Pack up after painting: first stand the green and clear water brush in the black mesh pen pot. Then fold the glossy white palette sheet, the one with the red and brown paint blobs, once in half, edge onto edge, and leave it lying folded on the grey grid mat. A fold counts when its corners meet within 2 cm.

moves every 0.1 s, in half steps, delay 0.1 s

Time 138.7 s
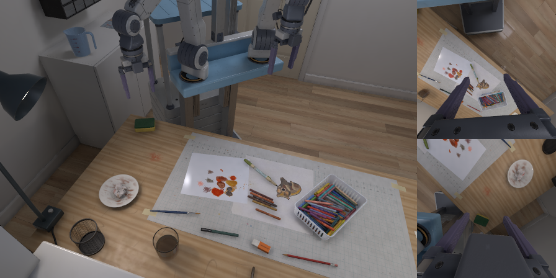C546 R440644447500600500411500454080e480556504 L566626461500600500589500547080e566558534

hold
R514506497500498500500
R535514492502496500492
R570528482505492497500
R601542475507488496487
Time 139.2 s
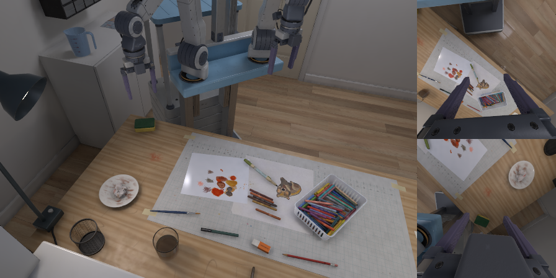C546 R443646447500600500412500452072e480556504 L566626461500600500589500547080e566558534

R626552468509484496500
R638556465510480498494
R644558466510478498500
R645560463510478500495
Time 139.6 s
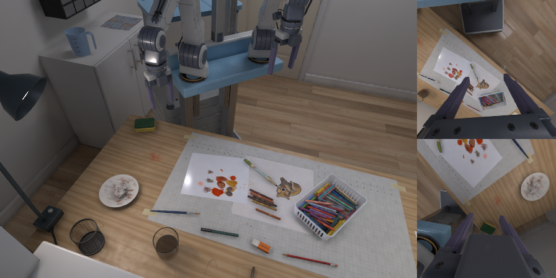C546 R462654442501600506417504445061e481556501 L566626461500600500589500547080e566558534

R646560465508480500500
R645560463507482503494
R645560461504484501500
R645560461502484502495
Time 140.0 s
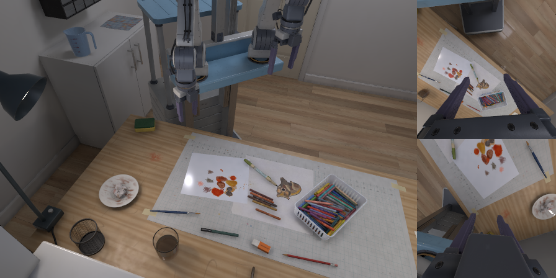C546 R486663436499599511423506436050e484558491 L566626461500600500589500547080e566558534

R647562459500488502500
R647562459497490503494
R646562457494494501500
R646562457492498500497
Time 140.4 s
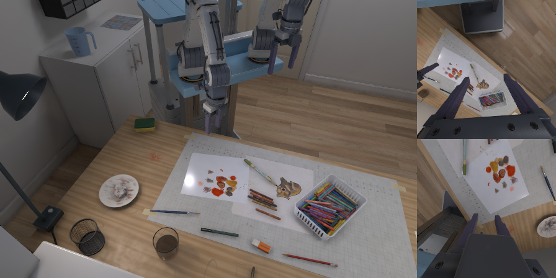C546 R509673430496599511428505431039e493563479 L566626461500600500589500547080e566558534

R648560456489500498500
R648562456487504497500
R646564457487506495500
R642572458486510493500
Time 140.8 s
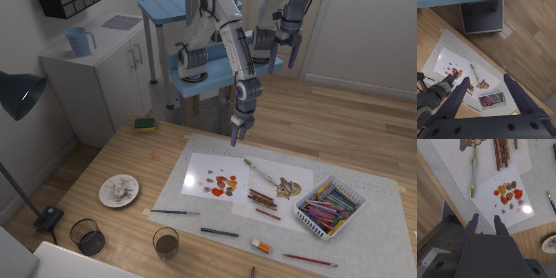C546 R533683424496600506428501431036e507570469 L566626461500600500589500547080e566558534

R630588460490510494500
R615606466495506497500
R590618473500502500500
R562622482504498501500
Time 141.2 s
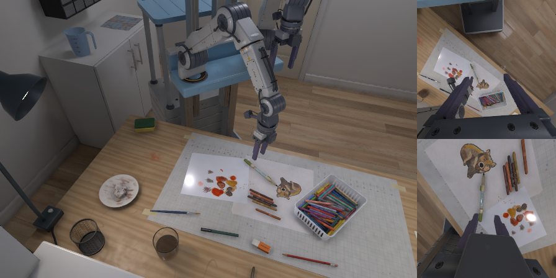C546 R553697418498600502425499434036e520582462 L566626461500600500589500547080e566558534

R537610490505498503500
R517588494505498503500
R508558498
R502530500
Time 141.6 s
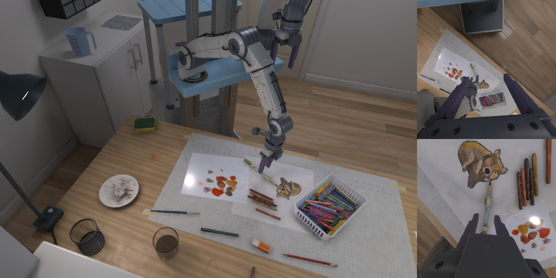C546 R559713417496600504425500433036e529598455 L566626461500600500589500547080e566558534

hold
R500504500500500500500
hold
hold
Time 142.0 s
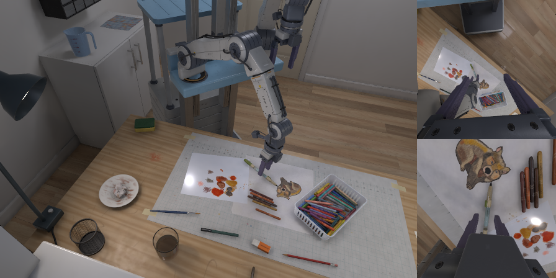C546 R560717417495600505426500433036e531601454 L566626461500600500589500547080e566558534

R500500498
R500504498500502500500
R501508496
R501512496500504500500
R501514496500504500500
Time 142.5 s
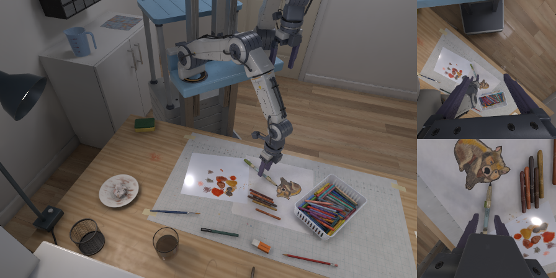C546 R560717416495600505425500434036e531601453 L566626461500600500589500547080e566558534

R500516498
R500516500
R500516500
R500514500
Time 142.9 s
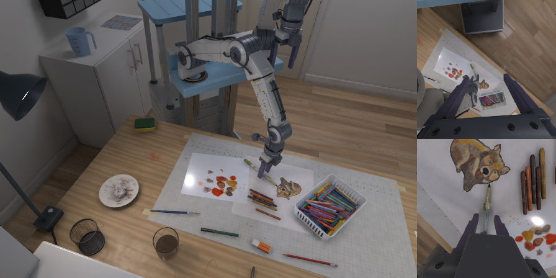C546 R560720416495600505424500435036e531603452 L566626461500600500589500547080e566558534

R500514500
R500514500
R500516500
R500516500
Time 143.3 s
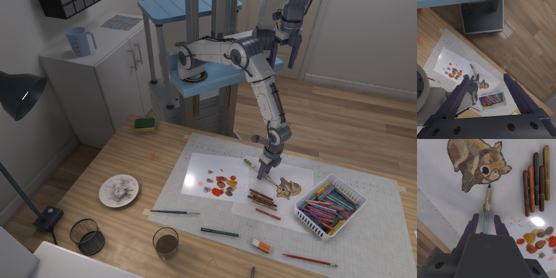C546 R560722416495600505424500435036e532605452 L566626461500600500589500547080e566558534

R500500500
hold
hold
hold
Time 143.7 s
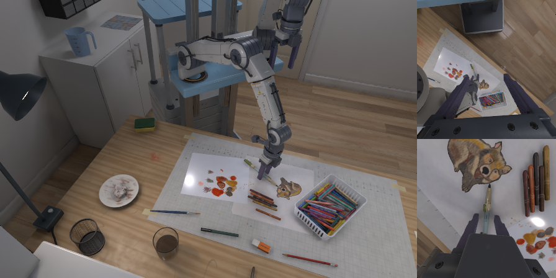C546 R560722416496600505424500435036e531605452 L566626461500600500589500547080e566558534

hold
hold
R500500500500500500494
hold
R500500500500500500494
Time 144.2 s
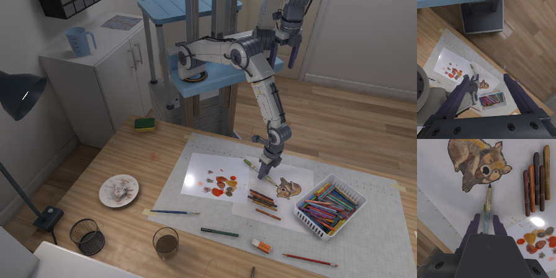C546 R560722416495600505424500435030e532605452 L566626461500600500589500547080e566558534

hold
R500500500500500500494
hold
R500500500500500500494
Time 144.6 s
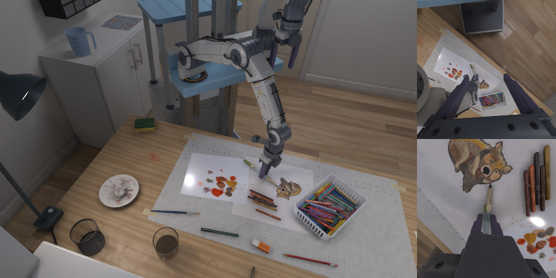C546 R560722416495600505424500435018e532605452 L566626461500600500589500547080e566558534

hold
R500500500500500500495
hold
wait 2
R498476498498502498500
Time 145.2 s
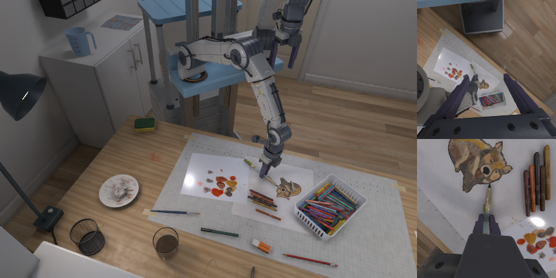C546 R560722416495600505424500435012e532605452 L566626461500600500589500547080e566558534

R493448495495502497500
R478410486490506492500
R460386478485512489500
R434378464480520486500
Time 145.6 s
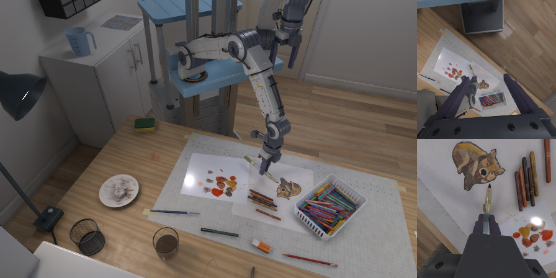C546 R559716415497600503423500436012e529599454 L566626461500600500589500547080e566558534

R411384452478526484500
R391398445476530485500
R380410439474534485500
R373416436470536486500
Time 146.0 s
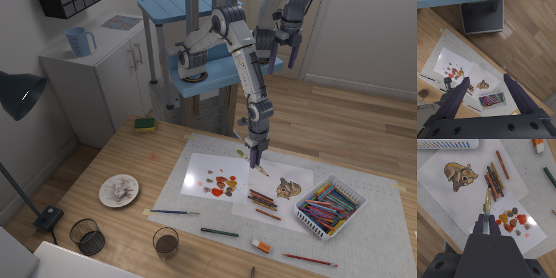C546 R544695407507599489415500448012e516583459 L566626461500600500589500547080e566558534

R372418432468538487500
R370418433466536487500
R370420431467536489500
R365424430465536491500
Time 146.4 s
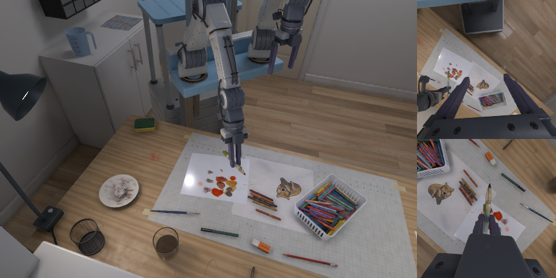C546 R524682396511595471406500466012e502572465 L566626461500600500589500547080e566558534

R363428430466536493500
R357438430464536494500
R355448428466534495500
R348462428469534499500
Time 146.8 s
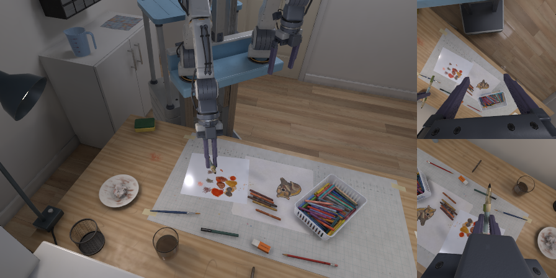C546 R502671384507587451401500485012e491567470 L566626461500600500589500547080e566558534

R348472426469534501500
R349484429472532502500
R352492433472530502500
R350494433472528504500
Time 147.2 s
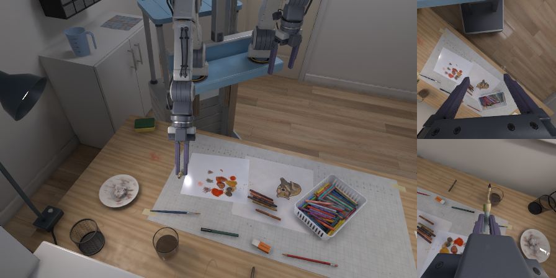C546 R479666372497578437400500504012e484568468 L566626461500600500589500547080e566558534

R345494432472528504500
R343494429470526505500
R341494429469526507500
R341494429467524507500
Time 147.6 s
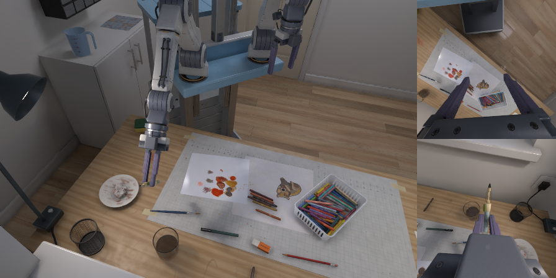C546 R454665361486567427402500519012e476573462 L566626461500600500589500547080e566558534

R343494431467524509500
R343498431467522509500
R347502430468522511500
R356506436472520510500
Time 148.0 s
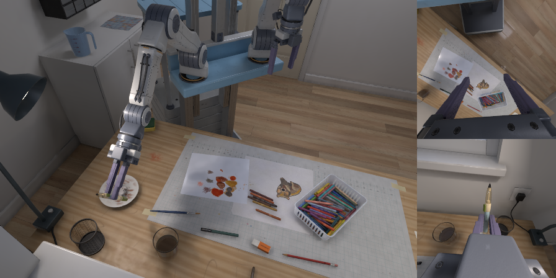C546 R432665351475554420405500530012e466582454 L566626461500600500589500547080e566558534

R370510441476518510500
R395512454481514508500
R421512467487510505500
R452508478
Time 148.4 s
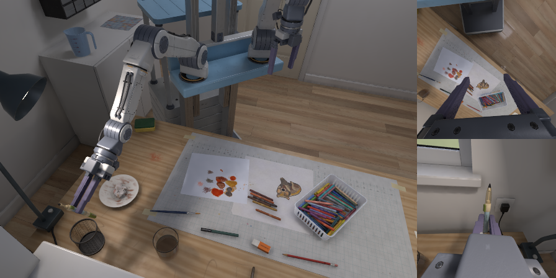C546 R409666340463540416408500540012e457594447 L566626461500600500589500547080e566558534

hold
hold
hold
hold
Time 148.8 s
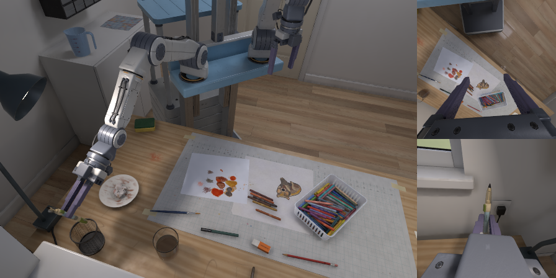C546 R404667338462538416409501542012e454599445 L566626461500600500589500547080e566558534

R500516500
R500534500
R500560500
R500578500
R500590500
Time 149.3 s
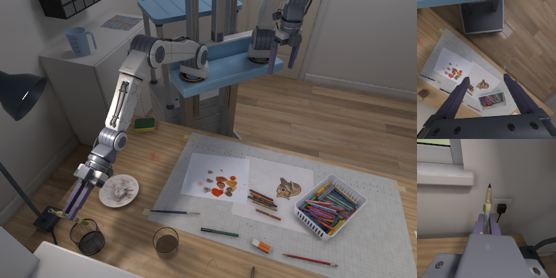C546 R404670338462538416409501542012e453602444 L566626461500600500589500547080e566558534

R500596500
R500590502
R502582502
R500564502
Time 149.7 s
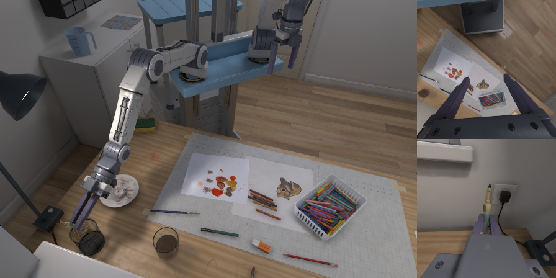C546 R404686338462538416409501542012e452612440 L566626461500600500589500547080e566558534

R500550500500500500524
R500530500
hold
hold
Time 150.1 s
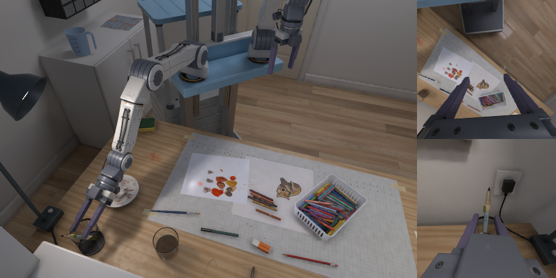C546 R404695338462538416409501542036e451619438 L566626461500600500589500547080e566558534

hold
hold
R511488520504500499500 L488518490506496507500
R524476542509500494500 L472538478509490514500
R540464569511504483500 L453562463515482521500
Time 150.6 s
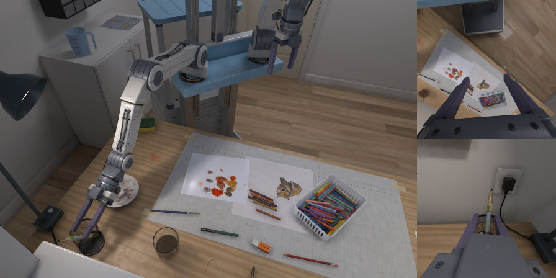C546 R405695339462539416409501542036e451619438 L565627460498600501588501547080e566558534

R555462588511510469500 L442576454518478527500
R565468596508518455500 L436582451521476528500
R571474595504524444496 L438582450521474528500
R574484592500530438500 L438580450521474528500
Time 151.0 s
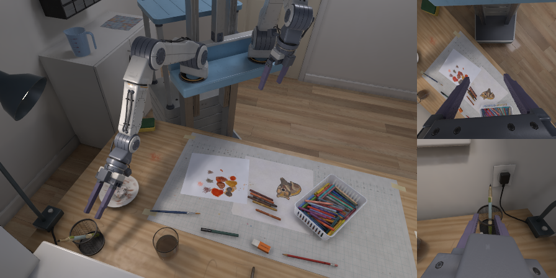C546 R412690351464548420412510546036e454602443 L557637454486599509582506556080e566563520

R576490592500534436494 L440580450520474526500
R580498591502536436500 L439580448518474527500
R583504588502538436493 L439580448518472527500
R588508589504538436500 L437580449518472527500
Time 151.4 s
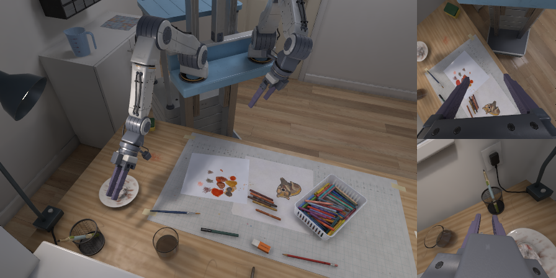C546 R425688367470561427432540561019e459589450 L546652445468593518571511570080e567571506

R590512588504540438494 L437582447518472527500
R592512588507542439500 L436582445518472525500
R592512590507544441495 L436582443518472525500
R594512590510546442500 L436584443518470525500
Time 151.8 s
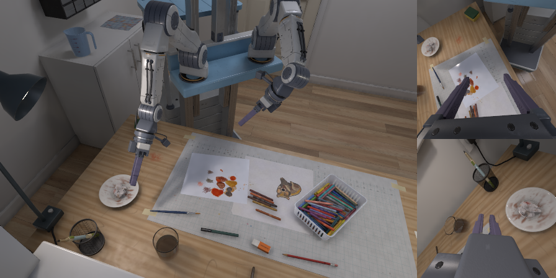C546 R440689381477572434464557574006e465580456 L536665436452585521557512581080e567583493

R595512593512546444497 L434586443518470525500
R597514595519544449500 L433590441518468527500
R599518601528538453500 L436594443518468527500
R599528601544522466500 L441598446518468527500
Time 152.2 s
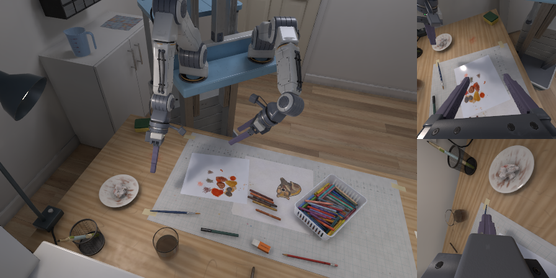C546 R455691396485582445502556583000e471574462 L526679426437575520541510591080e566599482

R595540602556506475500 L448602452520468524500
R587556593564498482500 L456602459520468524500
R576570583566496485500 L463604465519470522500
R560586566557500489500 L472606474514476517500
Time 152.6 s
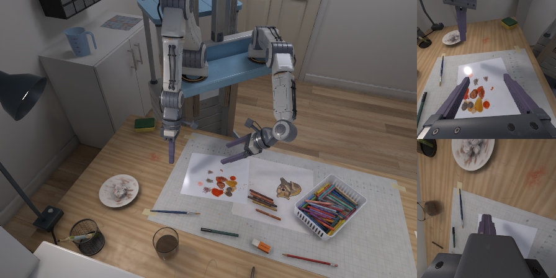C546 R468697411494594468513533593000e477571464 L518693419426565517526505596080e566618474

R544596550545502492500 L479606480509484512500
R525590531532504495500 L487592489
R514574517520502496500 L492574494
R506546509 L497546497
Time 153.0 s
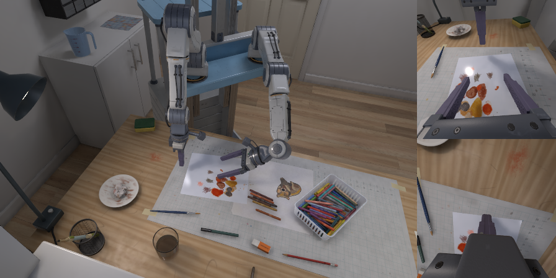C546 R476711420499600495515505599000e479580453 L514710416419557513516500599080e566637471

R501522504504500499500
R500508500
hold
hold
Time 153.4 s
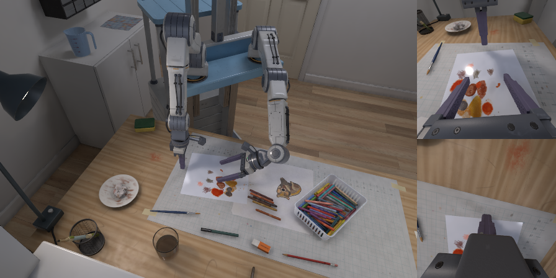C546 R476717421500600500515500599000e479585448 L514715415419557512515500599080e566644472

hold
R498512500501500504500 L500512500
R498524500501500506500 L498526500
R498532500501498506500 L498532502
R498528500 L498528500
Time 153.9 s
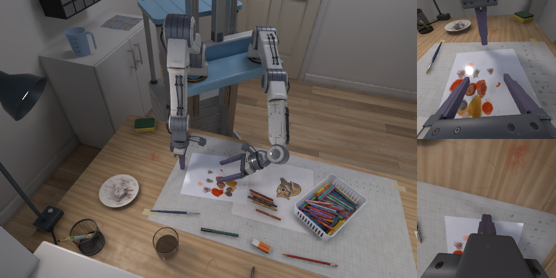C546 R476718421499600500515500599000e479586447 L514717415419557512515500599080e566645472

R500520500 L500520500
R502514500 L500516500
R508508498
R512504499
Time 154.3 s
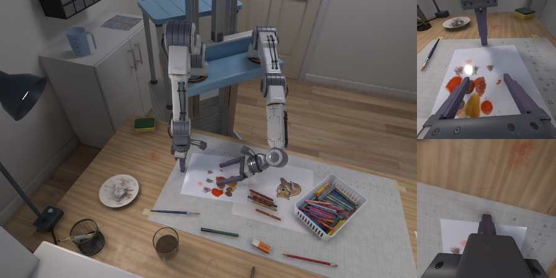C546 R476722421497600500515500599000e480589445 L514720415419557512515500599080e566650472

R518504498
R522502497
R520500500500500490500
R514494499497500478500
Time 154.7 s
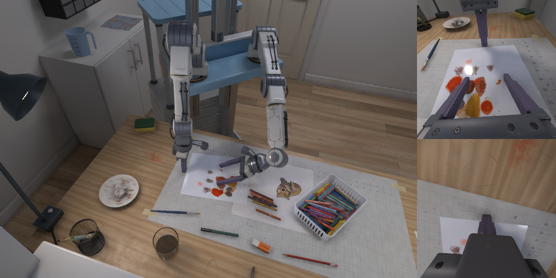C546 R478722421497600500515500599000e481590444 L514720415419557512515500599080e566650472

R506490501495502470500
R502486498494500464500
R500484498493500461500
R501484496492500455500
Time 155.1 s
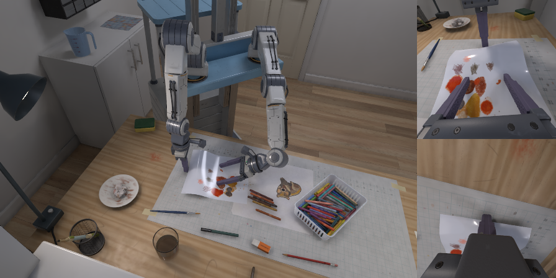C546 R480722421510600499515499599000e476589445 L514720415418556512515500599080e566651472

R501484496491500449500
R503484495490500447500
R501486496488500447500
R503488497491500449500
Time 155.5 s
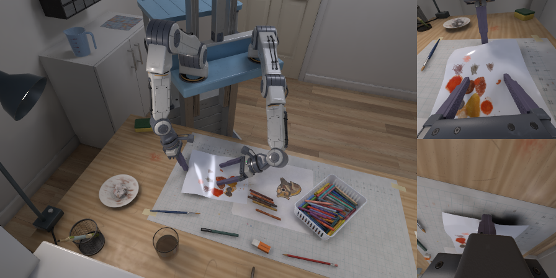C546 R480719421535593495515499599000e465590447 L514720415418556512515500599080e566651472

R503492497491500449500
R506494499491500449500
R506496499491500451500
R506496499491500453500
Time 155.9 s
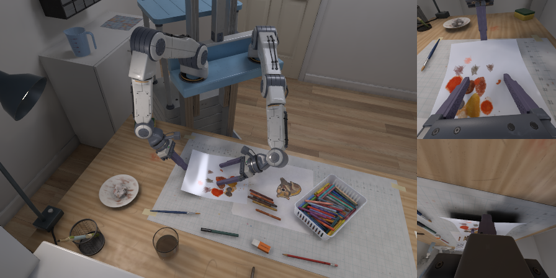C546 R480718420560579491515500599000e453597447 L514720415418556512515500599080e566651472

R506498499493500461500
R504498499496500474500
hold
R502500500
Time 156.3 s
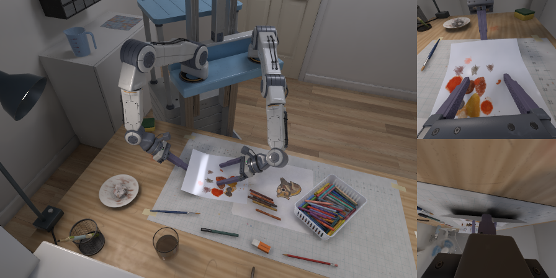C546 R481717420577563488515500599000e444607446 L514720415418556512515500599080e566651472

R502502500500500498500
hold
R500500500
hold
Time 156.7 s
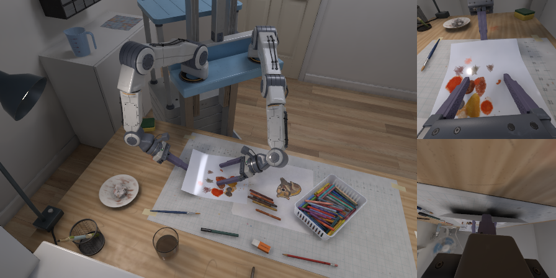C546 R482717420578561488515500599000e444608446 L514720415418556512515500599080e566651472

R506500499498500492500
R514502497498500484500
R521504495498500480500
R528504496
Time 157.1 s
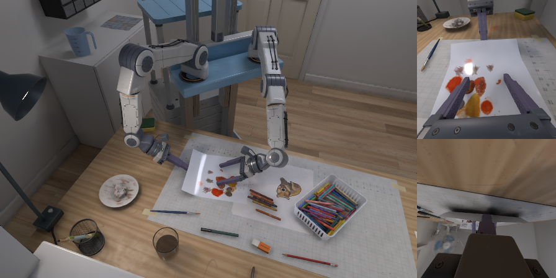C546 R483717420581557488515500599000e443610446 L514720415418557512515500599080e566651472

R536504494498500492500
R544504494499500496540
R552504492500500498540
R559502491500500500540
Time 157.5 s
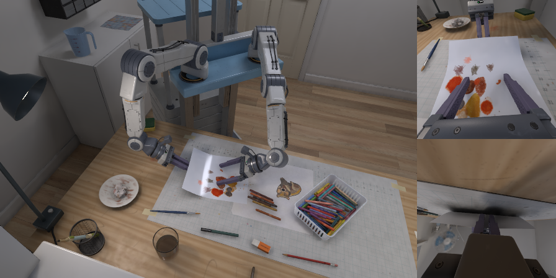C546 R489718419584553488515500599025e444613444 L514720415418556512515500599080e566650472

R561502490500500500540
R561502490500500500530
R543504492
R526502496
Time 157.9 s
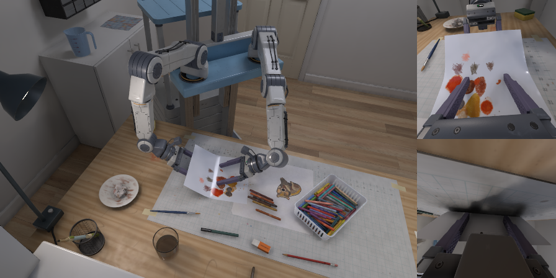C546 R498718418584553488514500599080e451613440 L514720415418557512515500599080e566651472

hold
hold
hold
R514500497
R525500494
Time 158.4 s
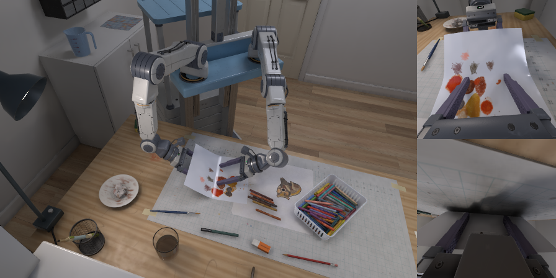C546 R500719417584553488515500599080e453613439 L514720415418557512515500599080e566651472

R536492494
R539482493
R540478495502502508500
R542480495502500516500
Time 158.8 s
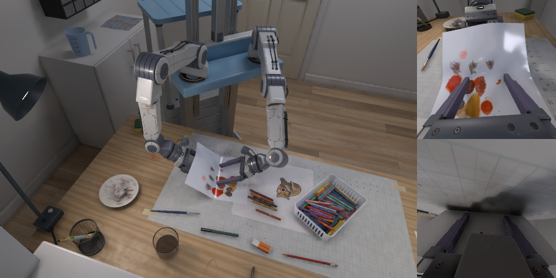C546 R505718416584553488515500599080e457612438 L514720415418556512515500599080e566651472

R539486493505500530500
R538494494507500539500
R532500495508500545500
R526504496507500548500
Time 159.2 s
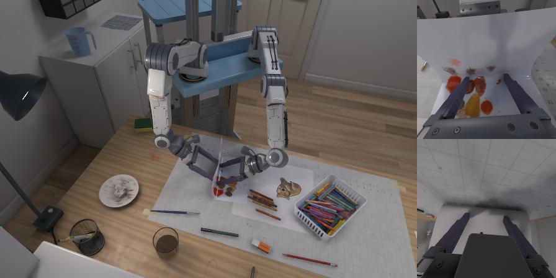C546 R511715416578561488515500599080e467603439 L514720415418556512515500599080e566651472

R518504498507500548500
R510502498506500544500
R506500499505500530500
hold
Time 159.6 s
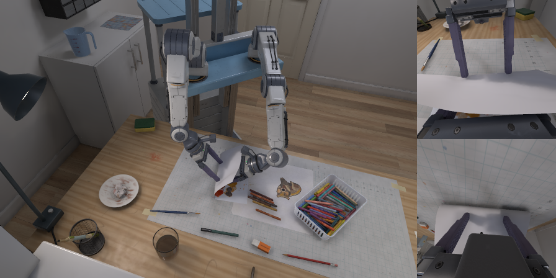C546 R515715415557582491515500599080e480593442 L514720415418557512515500599080e566651472

R502500500501500506500
hold
hold
hold
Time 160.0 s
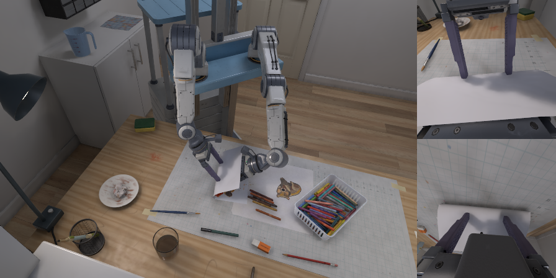C546 R515715415551586492515500599080e483591443 L514720415418557512515500599080e566651472

hold
R502498500502500508500 L500502500
R500496500504500516500 L502496502
R502498500504500526500 L510490500
R500502500505500532500 L520488498
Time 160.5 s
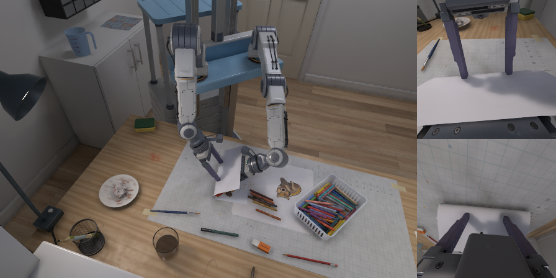C546 R515715415549587493515500599080e484590444 L514720415419557512515500599080e566650472

R500508500506500536500 L533486493499500496500
R500514500506500536500 L541490493
R500518498504500536500 L547490491499500494500
R502520498503500532500 L550494493499500494500
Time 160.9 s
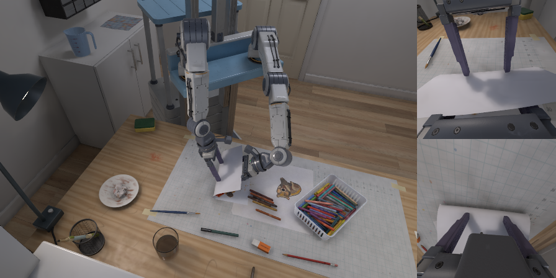C546 R515716415534594496514499599080e492588446 L517719415419558512515500599080e568648472

R502516498503502522500 L538496494
R502510498501502512500
hold
hold
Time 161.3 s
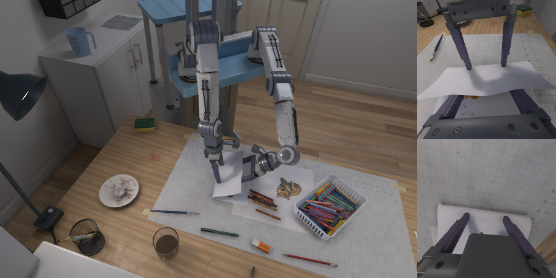C546 R515718415518598497515500599080e498589446 L524718414421560512515500599080e571647472

hold
hold
L514504499499500494500
L530510495497500488500
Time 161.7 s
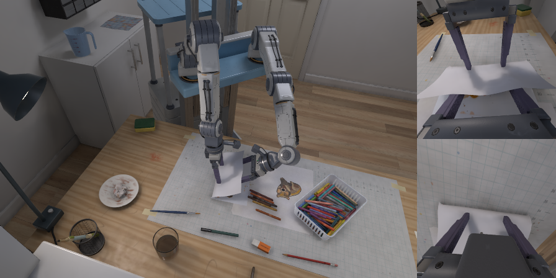C546 R515719415517598497515500599080e498589446 L525718414421560512515500599080e571648472

L541514493498500484500
L541516493498500482500
L532516495499500486500
R500502500500500502500 L520514498497500488500
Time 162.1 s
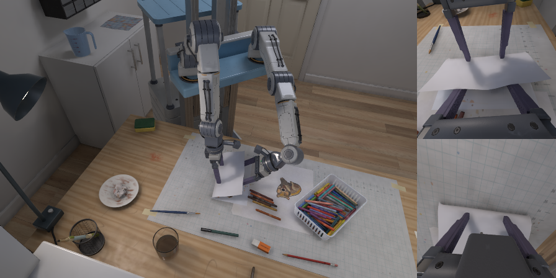C546 R515719415517598497515500599080e498589446 L530720413425566511515500599080e572647472

R504502501501502506500 L510512500
R506504499503506512500
R510506498504508516500
R508508498502510518500
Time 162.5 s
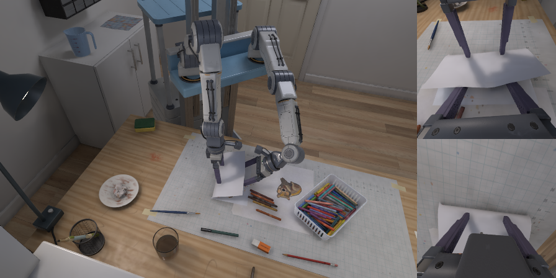C546 R516719415514599498517500599080e499589446 L532721412428569511515500599080e573646472

R508510498502506518500
R504510499502504516500
hold
R502504498501500506500
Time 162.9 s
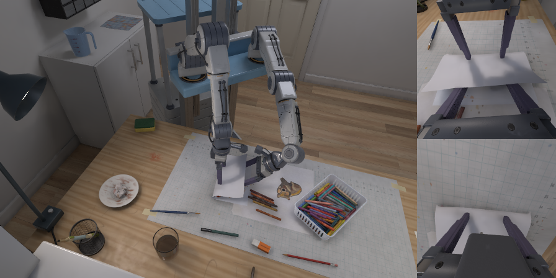C546 R517720415504600499520500598080e504591446 L532721412428569511515500599080e573646472

L500508500
hold
R500500500
hold
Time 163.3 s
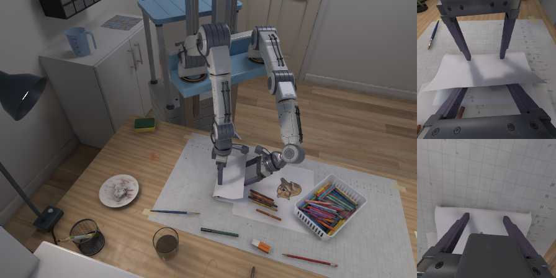C546 R517721415503600499520500598080e505591446 L532721412428569511515500599080e573646472

R500502500500502502500
R502504498501504504500
R503508497
R504510499501502504500
R502510500 L500504502
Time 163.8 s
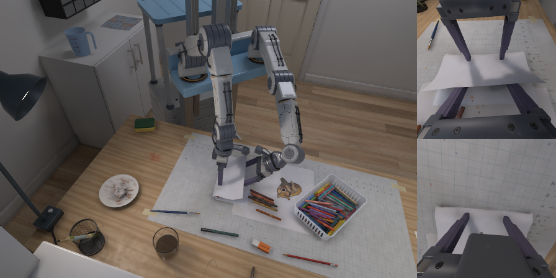C546 R517721414501600500522500598080e506592446 L532721412428569511515500599080e573646472

R500510500 L502498502
R500508500 L512492499499500496500
L528488496499500494500
L547482491498500490500
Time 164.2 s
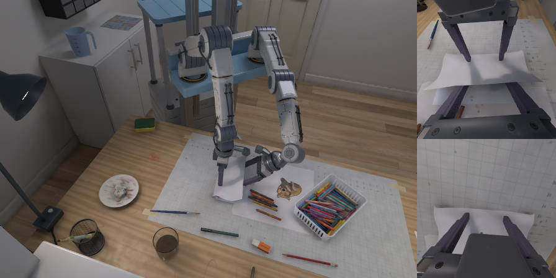C546 R517722414500600500522500598080e507593446 L533720413429570511515500599080e573645472

L559478491499500486500
L565476489498500484500
L565472489498500484500
L555466490497500486500
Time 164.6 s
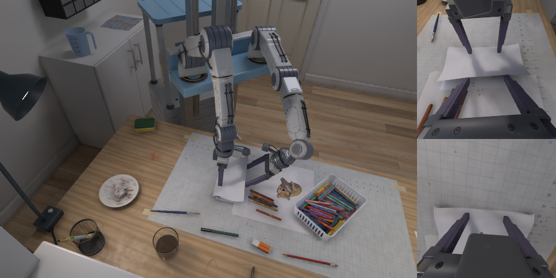C546 R517722414500600500522500598080e507593446 L542717411434575510515500599080e576641472

L538460494498500490500
L510460498
L482470504500500502500
L461490507502500508500
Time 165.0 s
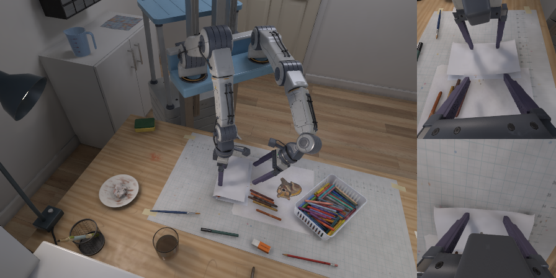C546 R517722414500600500522500598080e507593446 L548711410438578509515500599080e578635472

L449512509503500514500
L451536509503500514500
L459550507
L472552504
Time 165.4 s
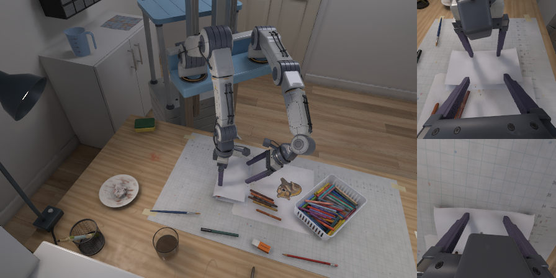C546 R517722414500600500522500598080e507593446 L540713411434574510515500599080e576635472

L484548502
L494538499
L498528498
L500518500
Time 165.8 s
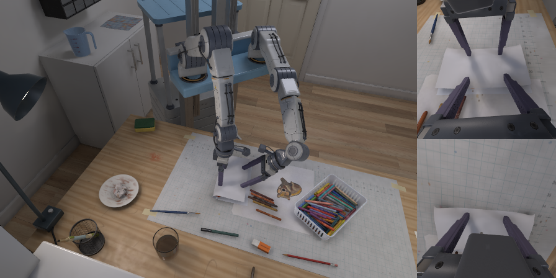C546 R517722414500600500522500598080e507593446 L538720412433573510515500599080e574643472

hold
hold
hold
R498494511500498500500
R496482526
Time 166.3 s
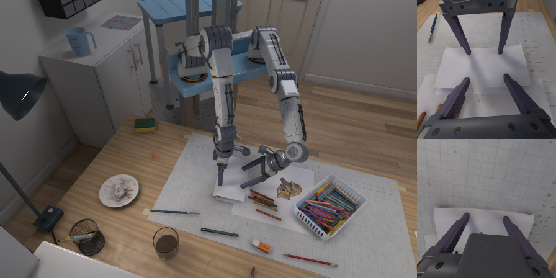C546 R517722414500600500522500598080e507593446 L538721412432573510515500599080e574645472

R496478556500496500500
R496482575
R498502564
R499518539
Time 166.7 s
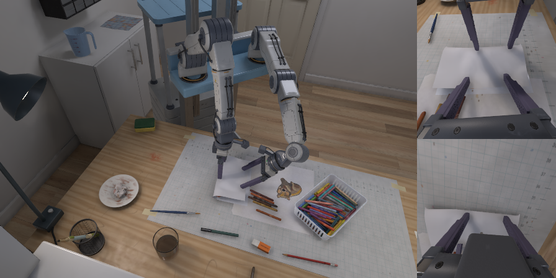C546 R517720423500600500520500598080e507589449 L538721412432573510515500599080e574645472

R501526514
R501522504
R500502500
R498486492
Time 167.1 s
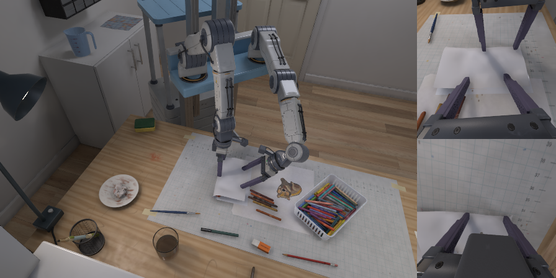C546 R517722426500600500520500598080e508589449 L538721412432573510515500599080e574645472

R490480455
R482480418
R482498418
R486516448
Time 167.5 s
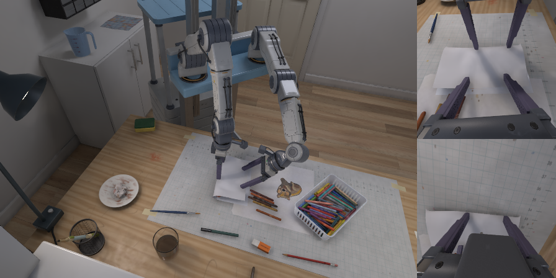C546 R515720419500600500520500598080e506589448 L538721412432573510515500599080e574645472

R494526481
R499522494
R500502498
R498486492
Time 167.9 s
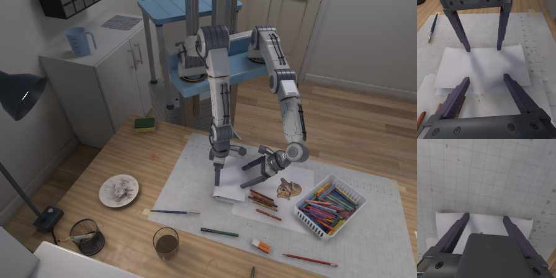C546 R514722414500600500520500598080e505593445 L538721412432573510515500599080e574645472

R490480455
R482480418
R482498420
R489516449
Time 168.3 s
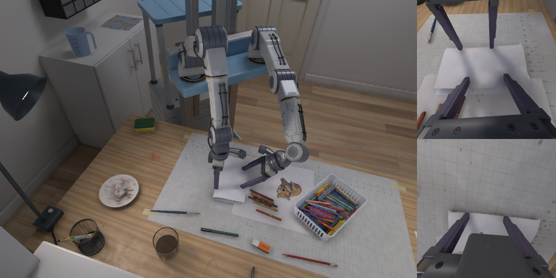C546 R513720409500600500520500598080e503593445 L538721412432573510515500599080e574645472

R496526480
R499522494
R500502498
R500486500
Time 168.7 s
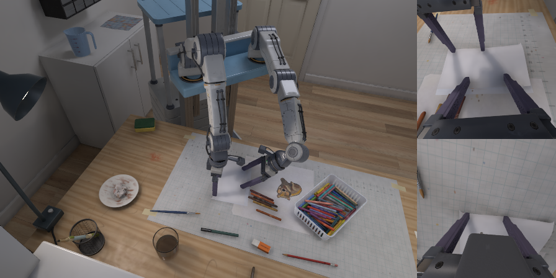C546 R512722403500600500520500598080e502597442 L538721412432573510515500599080e574645472

R500484500
hold
hold
hold
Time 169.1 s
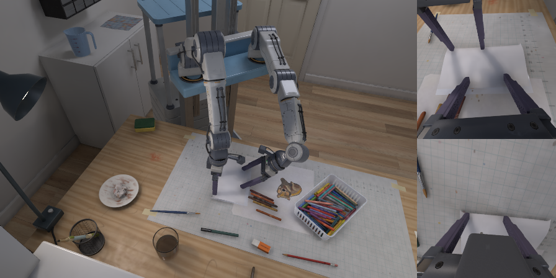C546 R512720403500600500520500598080e502596442 L538721412432573510515500599080e574645472

hold
R497482505 L502496500
R492462512 L506482501
R486436522 L516456498500500498500
R480420529 L528432496499500496500
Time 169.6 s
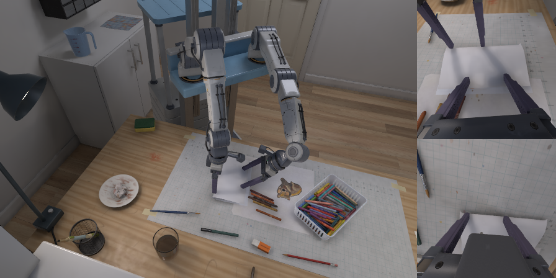C546 R511717404500600500520500598080e501594444 L538720412432573510515500599080e574644472

R473408537 L545412492498500492500
R466406542 L559404491498500490500
R459408546 L571402488497500488500
R453418547 L577410489499500488500
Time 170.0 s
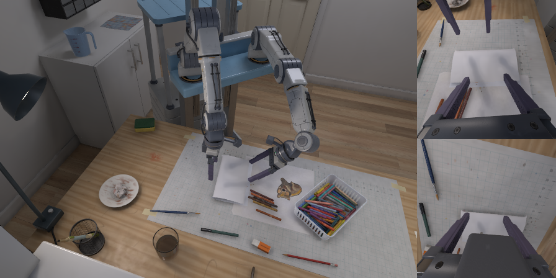C546 R507703409500600499520501598080e498582452 L545706410435576509515500599080e577633472

R454432541 L572426490499500488500
R460450534 L559446491499500488500
R474470520 L538468496
hold
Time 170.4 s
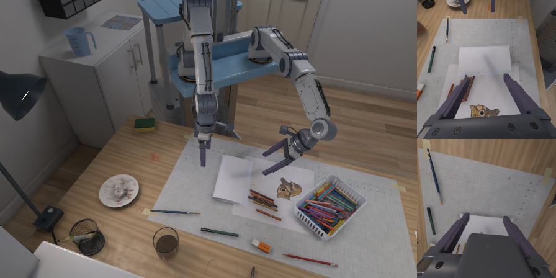C546 R499692416500600499520501598080e492572462 L556694409441580509514500599080e581627474

hold
hold
hold
hold
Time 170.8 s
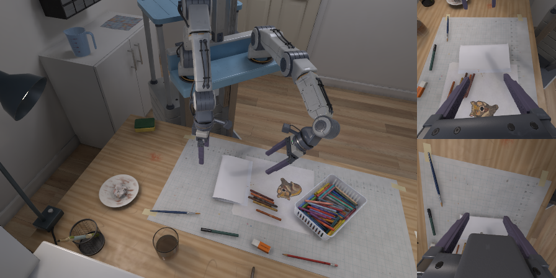C546 R498691416500600500520500598080e491571464 L558693409442581509515500599080e582626474

hold
hold
hold
hold
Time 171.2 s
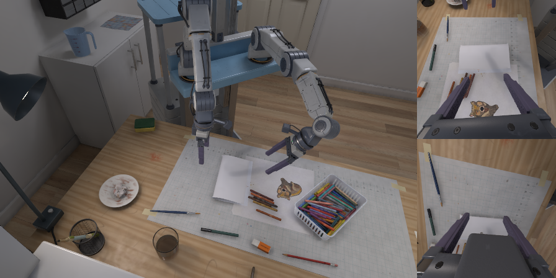C546 R498691416500600500520500598080e491571464 L558693409442581509515500599080e582626474

hold
hold
hold
hold
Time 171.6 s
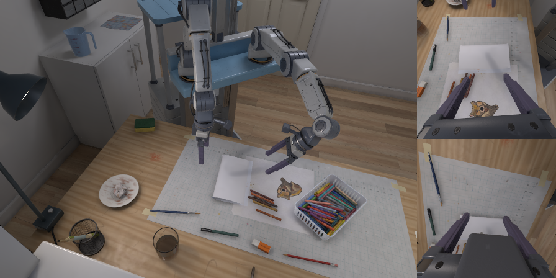C546 R498691416500600500520500598080e491571464 L558693409442581509515500599080e582626474

done
